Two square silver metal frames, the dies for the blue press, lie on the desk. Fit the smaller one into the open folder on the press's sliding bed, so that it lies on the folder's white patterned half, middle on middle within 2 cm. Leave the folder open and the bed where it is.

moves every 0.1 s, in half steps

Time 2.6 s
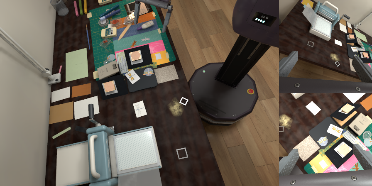C564 R489620378470586459410489543110e529580475 L581612269411546502480457588110e700620292

R501500502500500500489 L501498502
R498510494e496492495
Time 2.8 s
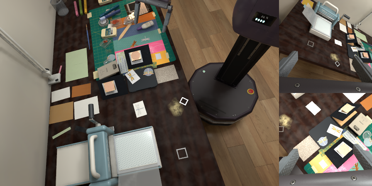C564 R488620377470586459410489543110e529580475 L581612269411546502480457588110e700620292

R490526482499500498466e492480488
R482548468499502498500e474480483 L501500502
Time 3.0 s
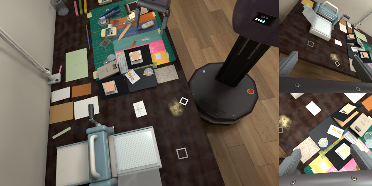C564 R487624375470586459411490544092e528578474 L581612269411546502479457588110e700620292

R479568455499504498460
R484578445497504497468
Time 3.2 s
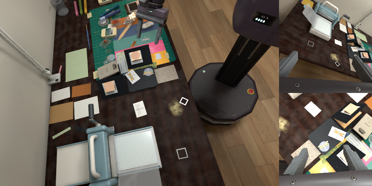C564 R484632369471586459411491545063e522577471 L581612269411546502479457588110e700620292

R493580440496504495460
R505580439497504497500
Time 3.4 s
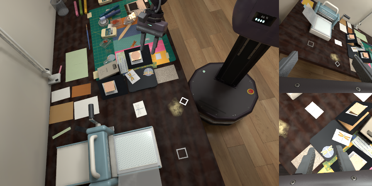C564 R484641362472587458412493546034e514579466 L581612269411546502479457588110e700620292

R518578439497506497467
R531572438497506497500
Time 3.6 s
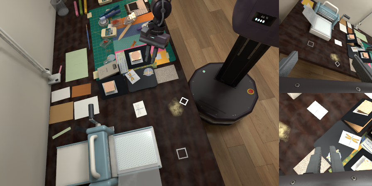C564 R486650355472587458413495548009e505583459 L581612269411546502479457588110e700620292

R542568436497504497483
R552562438497504497500
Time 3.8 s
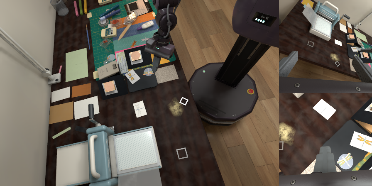C564 R491658348473587458413497549000e497592451 L581612269411546502479457588110e700620292

R561556442497504497500
R569550445497504497500
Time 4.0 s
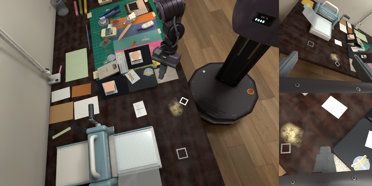C564 R498664341474587458414499551000e491602442 L581612269412547502479457588110e700620292

R577546448497504497500e471584397
R575538452e479556394
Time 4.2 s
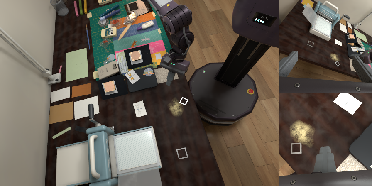C564 R507669335474587457415500552000e488612431 L581612269412547502479457588110e700620292

R572530458e479518394
R567528465e483488395
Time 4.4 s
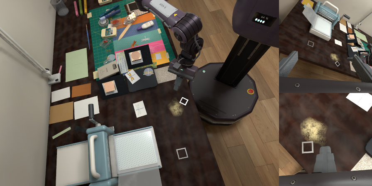C564 R515672331474586457415500552000e486615419 L581612269411547502479457588110e700620292

R557520471e488476404
R547516480e495478422
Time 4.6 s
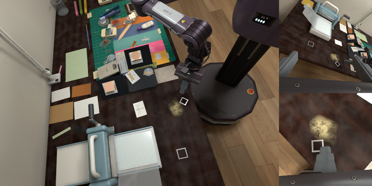C564 R521675327474586457415500552000e485612408 L581612269411546502479457588110e700620292

R525508492e500486457
hold
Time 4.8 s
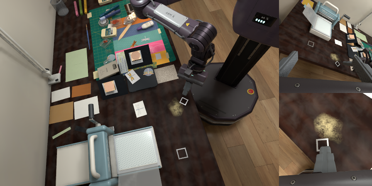C564 R522675326473586457415500552000e485610402 L581612269411546502479457588110e700620292

hold
hold
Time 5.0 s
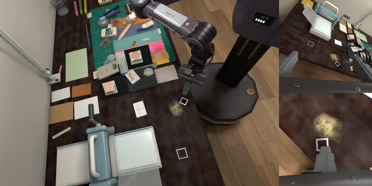C564 R522675327474587457415500552000e485610403 L581612269411546502480457588110e700620292

R501500502
R501500502500500500520
R500502494
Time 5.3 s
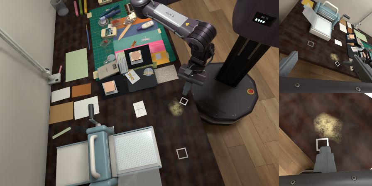C564 R522675327474587457415500552000e485610403 L581612269411546502480457588110e700620292

R498508486e500486484
R496518477e501484480
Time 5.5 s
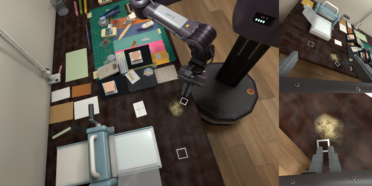C564 R522677325474587458415500552017e484609401 L581612269411546502480457588110e700620292

R495524470500502500500e499488474
R496526477e501496480
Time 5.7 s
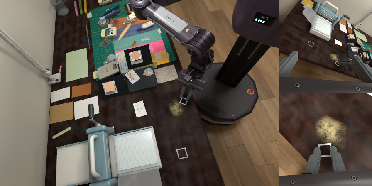C564 R522679321473587458415500553020e485608398 L581612269411546502479457588110e700620292

R498524489
R500518497
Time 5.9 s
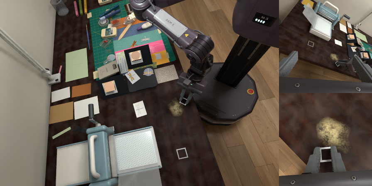C564 R521682320473587458415500553020e485608397 L581612269411546502479457588110e700620292

R500512503
R500510503
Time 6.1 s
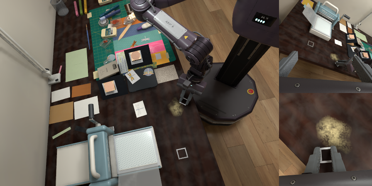C564 R521684320473587458415500553020e485609397 L581612269411546502479457588110e700620292

R501512502
R498510504500504500500
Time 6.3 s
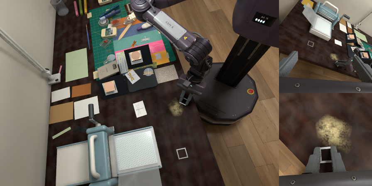C564 R521685320473587458415500553019e485610398 L581612269411546502480457588110e700620292

R492508509502510499500
R486508515502516499500e501496492
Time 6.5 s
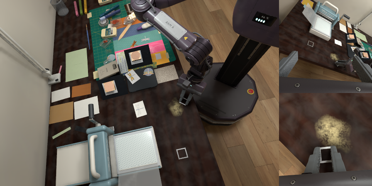C564 R521685320472587458417500556020e485610397 L582612269411546502480457588110e700620292

R480508523501522502500e501488483
R477508525501524502500e501480480
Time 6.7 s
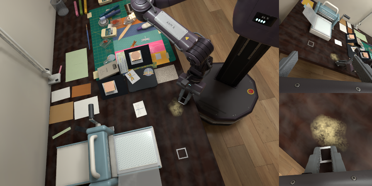C564 R519685321469586460422501562019e485608396 L582612269411546502480457588110e700620292

R476508527503526500500e500478479
R477508528503526500500e501478477
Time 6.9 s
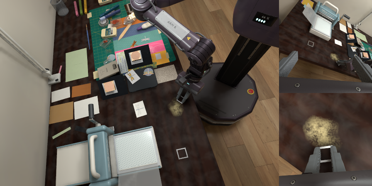C564 R517685324465586463428500569019e485605393 L582612269411546502480457588110e700620292

R478508527502526499500e504476480 L500498503
R477508525502526499500e504472480
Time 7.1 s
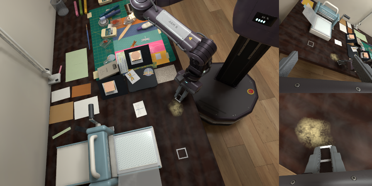C564 R515685326462586467435501576019e485602392 L582612269411546502480457588110e700620292

R477508528503528500500e502474475
R477508528503528500500e504474475
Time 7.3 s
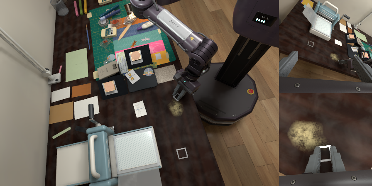C564 R513685328459586471443501582019e486599389 L582612269411546502480457588110e700620292

R478508527503526500500e504478478
R480508526503524500500e507482483
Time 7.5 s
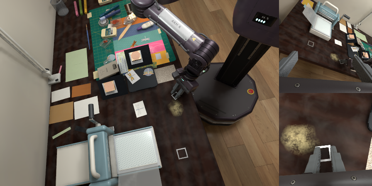C564 R511685330456586475451500587019e486596387 L582612269411546502480457588110e700620292

R483508520502518499500e503484492
R489502515502512499500e504484489
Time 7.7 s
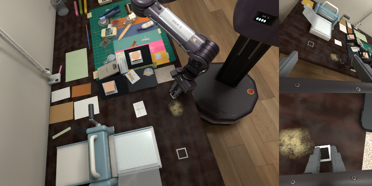C564 R509685332455587478457501590019e487594386 L582612269411546502480457588110e701620292

R495496512502506499481e503484492
R505480509500498500500e505474493
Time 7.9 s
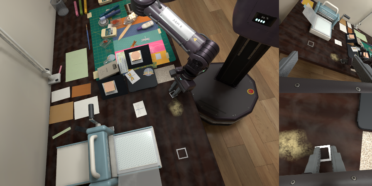C564 R509684333455587480459500591020e487592385 L581612269411546502480457588110e700620292

R519462507500492500500e506456495
R533456511500486500500e511446491
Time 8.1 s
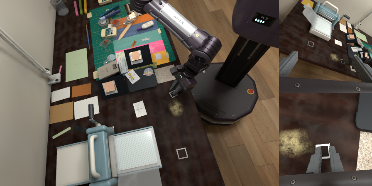C564 R510681334456587478456500590008e487588385 L581612269411546502479457588110e700620292

R542460514500484500500e518442481
R532474512502488499500e518450484
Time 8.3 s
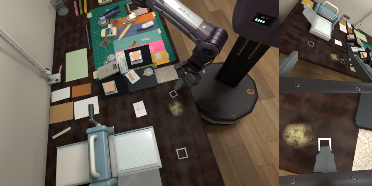C564 R515676335457587475451500587000e489581383 L582612269411546502479457588110e701620292

R514490507e509480492
hold
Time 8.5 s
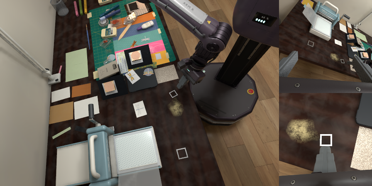C564 R517675336458587475449500586000e490578382 L582612269411546502480457588110e701620292

R498500501500500500500
hold
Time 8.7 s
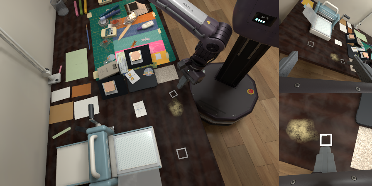C564 R517675335458587475449500586000e490578382 L581612269411546502479457588110e701620292

R494504500500502500500e503496497
R483510493500504500500e506486498
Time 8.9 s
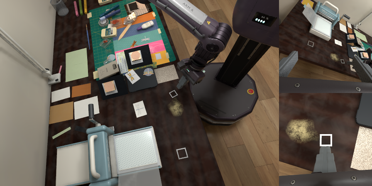C564 R516675335458587475449500586000e491578382 L582612269411546502480457588110e701620292

R474518488500508500500e505492496
R468528485500512500500
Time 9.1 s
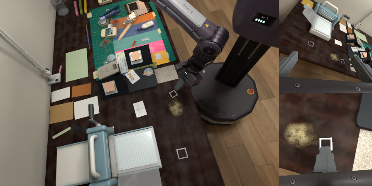C564 R514677334457587477452500588000e491576381 L582612269411546502480457588110e701620292

R472530490500510500500
R485526495
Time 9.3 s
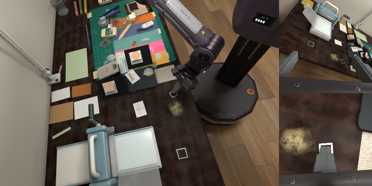C564 R510681332456587479456499590000e491579380 L581612269411546502479457588110e701620292

R494520500498502501500
R500514503
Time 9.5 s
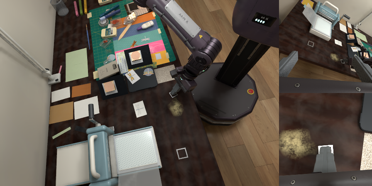C564 R509683332455587479456499590000e491580380 L581612269411546502479457588110e701620292

R501512502
R503512503
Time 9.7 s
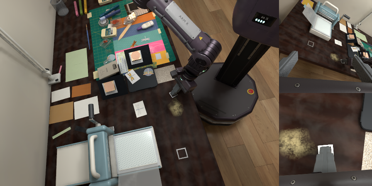C564 R510685332455587479456500590000e491581379 L582612269411546502479457588110e701620292

R507508505
R516508510
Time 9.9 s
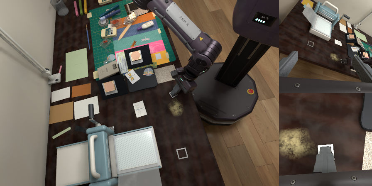C564 R510685332454586478457500590000e491581378 L582612269411546502480457588110e701620292

R530508516500506497500
R542508524500516497500e531500444
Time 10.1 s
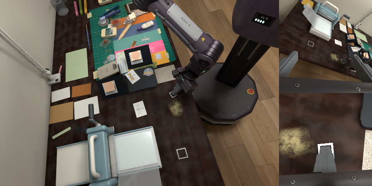C564 R511685332453586479458500591000e492582376 L581613269412547502479457588110e700620292

R552508529500524500500e548492421
R548508524498528504500e558496415 L503498503
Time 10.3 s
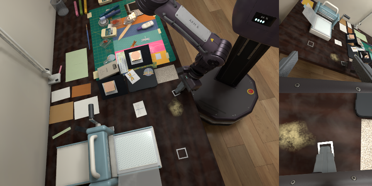C564 R516685335451585482467500594000e497580367 L581612269411546502479457588110e701620292

R540508518498524504500e559496427
R539508517502516499500e543494452
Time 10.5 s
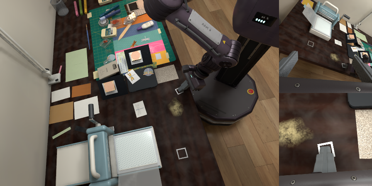C564 R519685336446583486476501597000e504579359 L581612269411546502479457588110e700620292

R532508515e523498477 L503498503
R514508509500504494500
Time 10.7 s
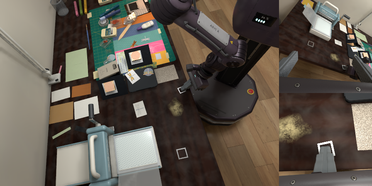C564 R522685337446583488478500598000e507578356 L582612269411546502479457588110e701620292

R507508508502502496500
hold
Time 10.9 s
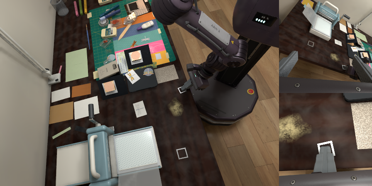C564 R522685337445583488479500598000e508578355 L582612269411546502480457588110e701620292

hold
R511506506
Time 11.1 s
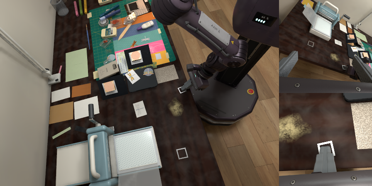C564 R522685337446583488479500598000e508578356 L582612269411546502480457588110e701620292

R515504505500502497500e509494492
R518502505e521490484
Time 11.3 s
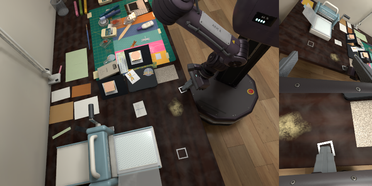C564 R524685337446583489480500598000e509578355 L581612269411546502480457588110e701620292

R524502506502504499500e527490479
R525502507e531492478
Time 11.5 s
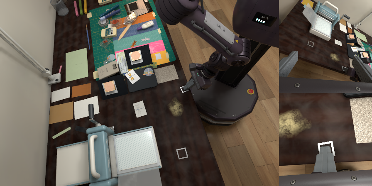C564 R526685338446584490481500598000e512576353 L581612269411546502480457588110e701620292

R522500507499502498500e528490483
R517500507e524490487
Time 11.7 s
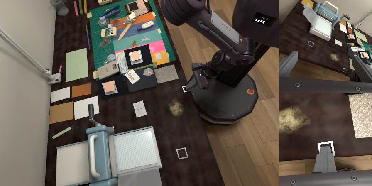C564 R528685338446584490482500598000e515575351 L582612269411546502480457588110e700620292

R511500506e516490491
R507500505e517488493
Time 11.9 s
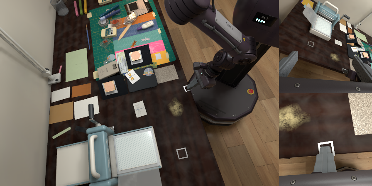C564 R530685339446584490482500598000e517574350 L582612269411546502479457588110e701620292

R504500502e517486493
R501496502e516484497
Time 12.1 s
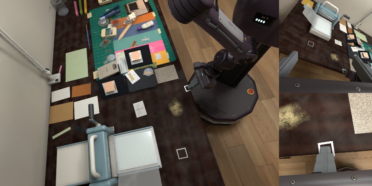C564 R530685339446584490482500598000e519572349 L582612269411546502480457588110e701620292

R500492503501500502500e514482498
R500490503e517482498
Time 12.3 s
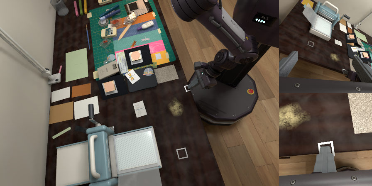C564 R530684339446584490482500598000e521570348 L582612269411546502480457588110e700620292

R503492503500500503540e522484494
R503494503498500501540e520490496
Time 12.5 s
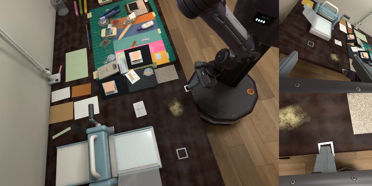C564 R530683339445583490482500598000e524568348 L581612269411546502480457588110e700620292

R503496503498500501540e506496498
R500498503500500500540
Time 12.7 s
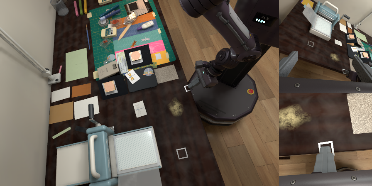C564 R531683339445583490482500598000e525568348 L582612269411546502480457588110e700620292

R498500501500500500540
R498500501500502500540
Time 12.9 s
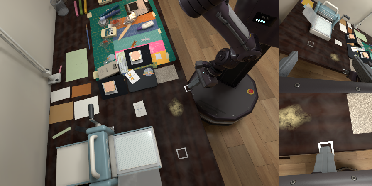C564 R530683339445583490482500598000e524568348 L582612269411546502480457588110e700620292

R500500503500500500540
R500500503500500500536
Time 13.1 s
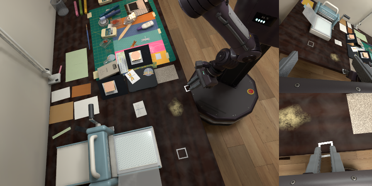C564 R530683339445583490482500598024e524568348 L582612269411546502480457588110e700620292

hold
hold
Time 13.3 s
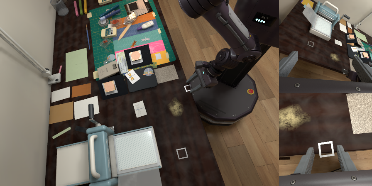C564 R530683339445583490482500598046e524568348 L582612269411546502480457588110e700620292

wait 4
R501498504
hold
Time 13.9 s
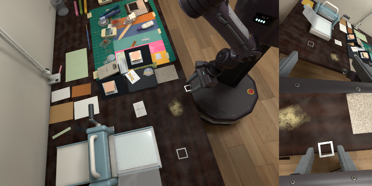C564 R530683339445583490482500598046e524568348 L582612269411546502480457588110e700620292

hold
R500502503
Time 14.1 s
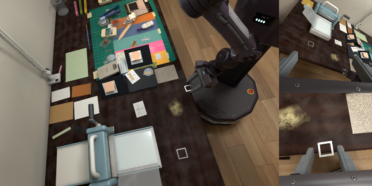C564 R531683339445583490482500598046e524568348 L582612269411546502480457588110e700620292

R501510504500496500500
R504516505500492500500
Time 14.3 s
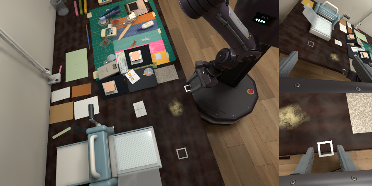C564 R531684339445583490481499598046e525569347 L582612269411546502480457588110e700620292

R503512503
hold
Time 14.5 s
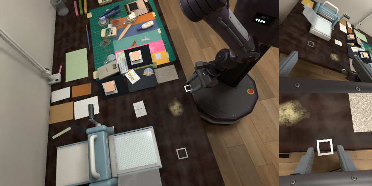C564 R531685339445583489479499598046e525570346 L582612269411546502480457588110e700620292

hold
R500500503499498498482
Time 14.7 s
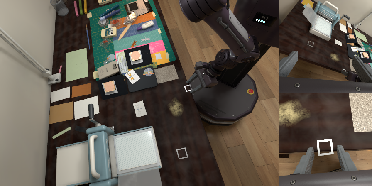C564 R531686339445583489479499598046e525570346 L582612269411546502480457588110e700620292

hold
R498500501500500500500
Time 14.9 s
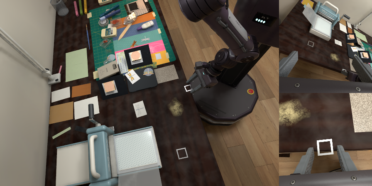C564 R531686339446583488478500598044e525570346 L582612269411546502480457588110e700620292

hold
hold
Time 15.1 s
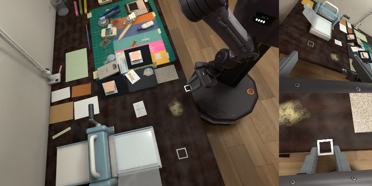C564 R531686339446583488478500598031e525570346 L582612269411546502480457588110e700620292

hold
R500498503
R497488503
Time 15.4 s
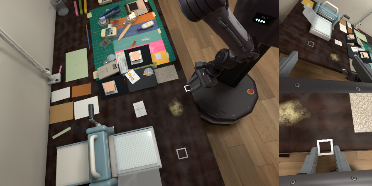C564 R531685339446583488478500598031e525570346 L582612269411546502480457588110e700620292

R490474501e508464515
R476456497e506436532
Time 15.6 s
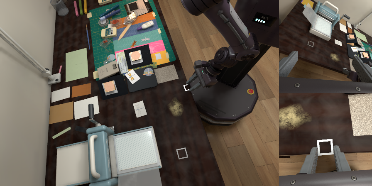C564 R529682339445583488478500598031e525566348 L581612269411546502480457588110e701620292

R466446498e487436549
R476464500
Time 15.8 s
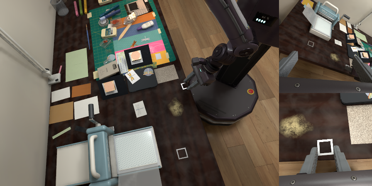C564 R526676338446583488478500598031e524558353 L582612269411546502480457588110e701620292

hold
hold
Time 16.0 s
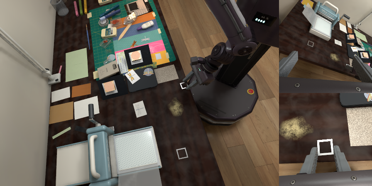C564 R525676338446583488478500598031e523557355 L581612269411546502480457588110e700620292

hold
R489484488
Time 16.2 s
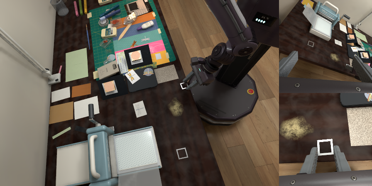C564 R525675338446583488478499598031e523557355 L582612269411546502480457588110e700620292

R475468474
R459458456499498498500
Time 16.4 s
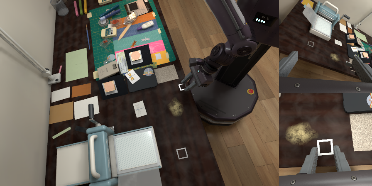C564 R522671334446583488478500598031e521555358 L582612269411546502480457588110e700620292

R447458440500496497500
R442462428500494497500e463494543
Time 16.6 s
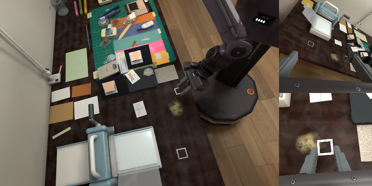C564 R515667326447584487476500597031e517552364 L581612269411546502480457588110e700620292

R440468425500494497500e460510533
R438476424500492497500e456524523
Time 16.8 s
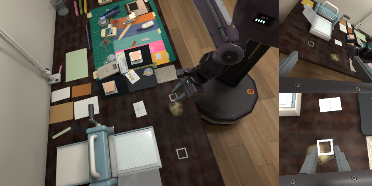C564 R509663317449585486474500597031e513553368 L582612269411546502480457588110e700620292

R438482424500492494500e458534513
R437486425500492494500e461544505
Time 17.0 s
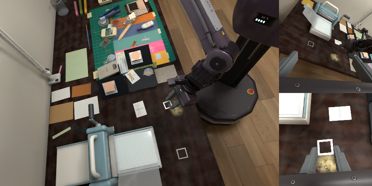C564 R502662308451586486471499596031e508556370 L582612269411546502479457588110e701620292

R437488425500492497500e473542494
R437494422500492497500e481544485
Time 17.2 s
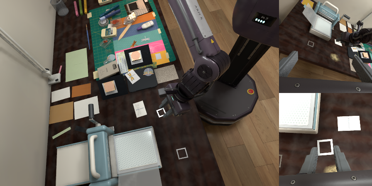C564 R495661300452587485468499595031e505561369 L581612269411546502479457588110e701620292

R439498421499492496500e486550478
R436502424499494496500e493552471
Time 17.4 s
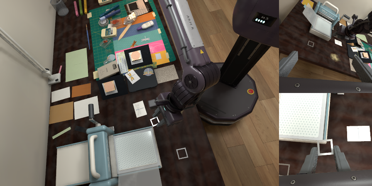C564 R487661291455588484466499594031e503566367 L582612269411546502479457588110e701620292

R436506424500494497500e502554463
R437512425500494497500e512556453
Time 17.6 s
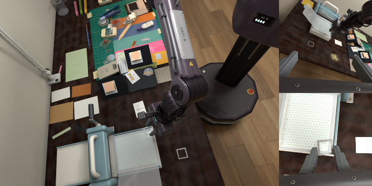C564 R480662282456588484464499593031e503572363 L581612269411546502479457588110e701620292

R438518429499494498500
R446526441
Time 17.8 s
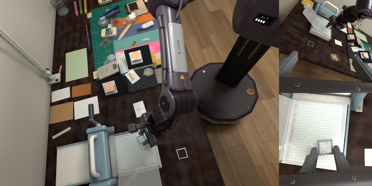C564 R473664275457589483462500593031e506577358 L581612269411546502479457588110e701620292

R456528453
R469528468
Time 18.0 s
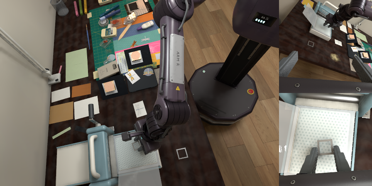C564 R468668270457589483462500593031e509582353 L581612269411546502479457588110e701620292

R481524482e519546473
R492520494
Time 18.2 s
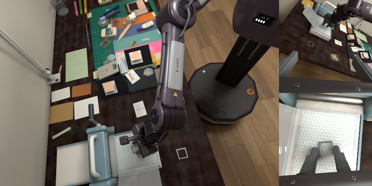C564 R466670268457589483462500593031e511587351 L582612269411546502479457588110e701620292

R498514501
hold
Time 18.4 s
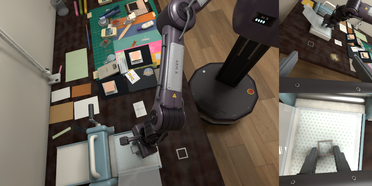C564 R466672268457588482462500592031e511588350 L581612269411546502479457588110e701620292

R501500504
hold
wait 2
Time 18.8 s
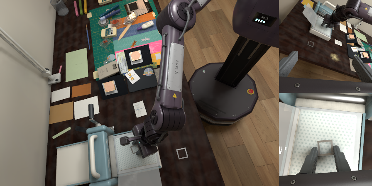C564 R466672268457588482462500592031e511588350 L581612269411546502480457588110e701620292

R501500504500500500514
hold
hold
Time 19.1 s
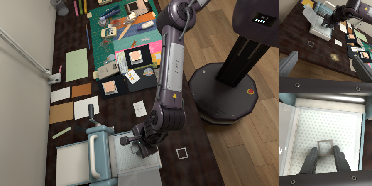C564 R466672268457588482462500592031e511588350 L581612269411546502480457588110e701620292

hold
hold
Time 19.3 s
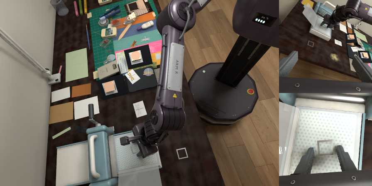C564 R466672268457588482462500592045e511588350 L581612269411546502480457588110e701620292

hold
R501492504
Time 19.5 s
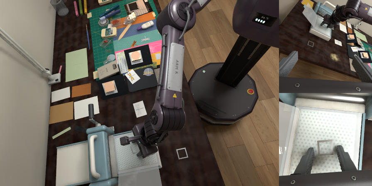C564 R466672268457588482462500592045e511588350 L581612269411546502480457588110e701620292

R504478505
R511460509
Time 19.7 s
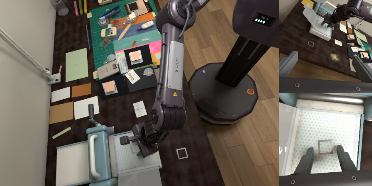C564 R467669268457588483462500592045e510587351 L581612269411546502480457588110e701620292

R522444513498500501500
R534436518498500504500
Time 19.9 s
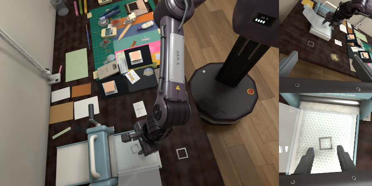C564 R470662269456588482462500592045e509583353 L581612269411546502480457588110e701620292

R547434523498500504500
R552442523498500504500
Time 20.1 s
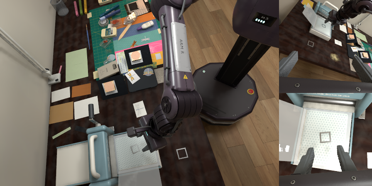C564 R476655272454587481462500592045e507577356 L582612269411546502480457588110e701620292

R545456521
R530474516
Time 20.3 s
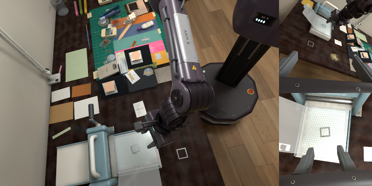C564 R480651274454586481462500592045e507573358 L582612269411546502480457588110e701620292

R515490508
R503498503
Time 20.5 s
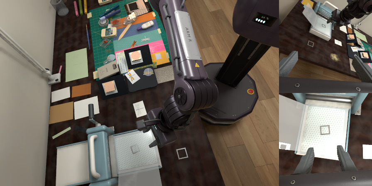C564 R481650274454587481462500592045e507573359 L581612269411546502480457588110e701620292

hold
hold
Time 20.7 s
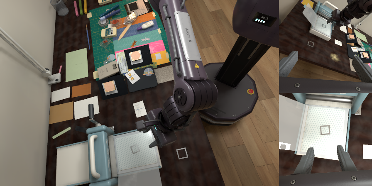C564 R481650274454587481462500592045e507573359 L581612269411546502480457588110e701620292

hold
hold
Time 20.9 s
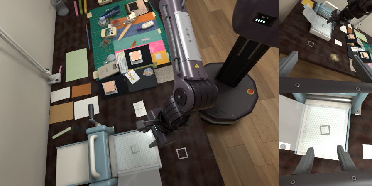C564 R481650274454587481462500592045e507573359 L581612269411546502480457588110e701620292

hold
hold
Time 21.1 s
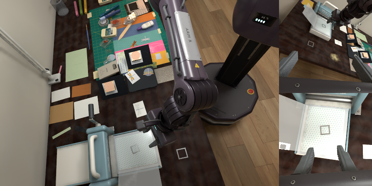C564 R481650274454587481462500592045e507573359 L581612269411546502480457588110e701620292

hold
hold
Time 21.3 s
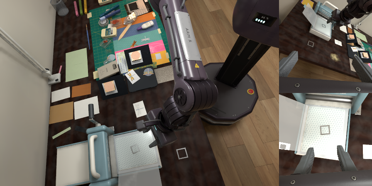C564 R481650274454587481462500592045e507573359 L581612269411546502480457588110e701620292

done
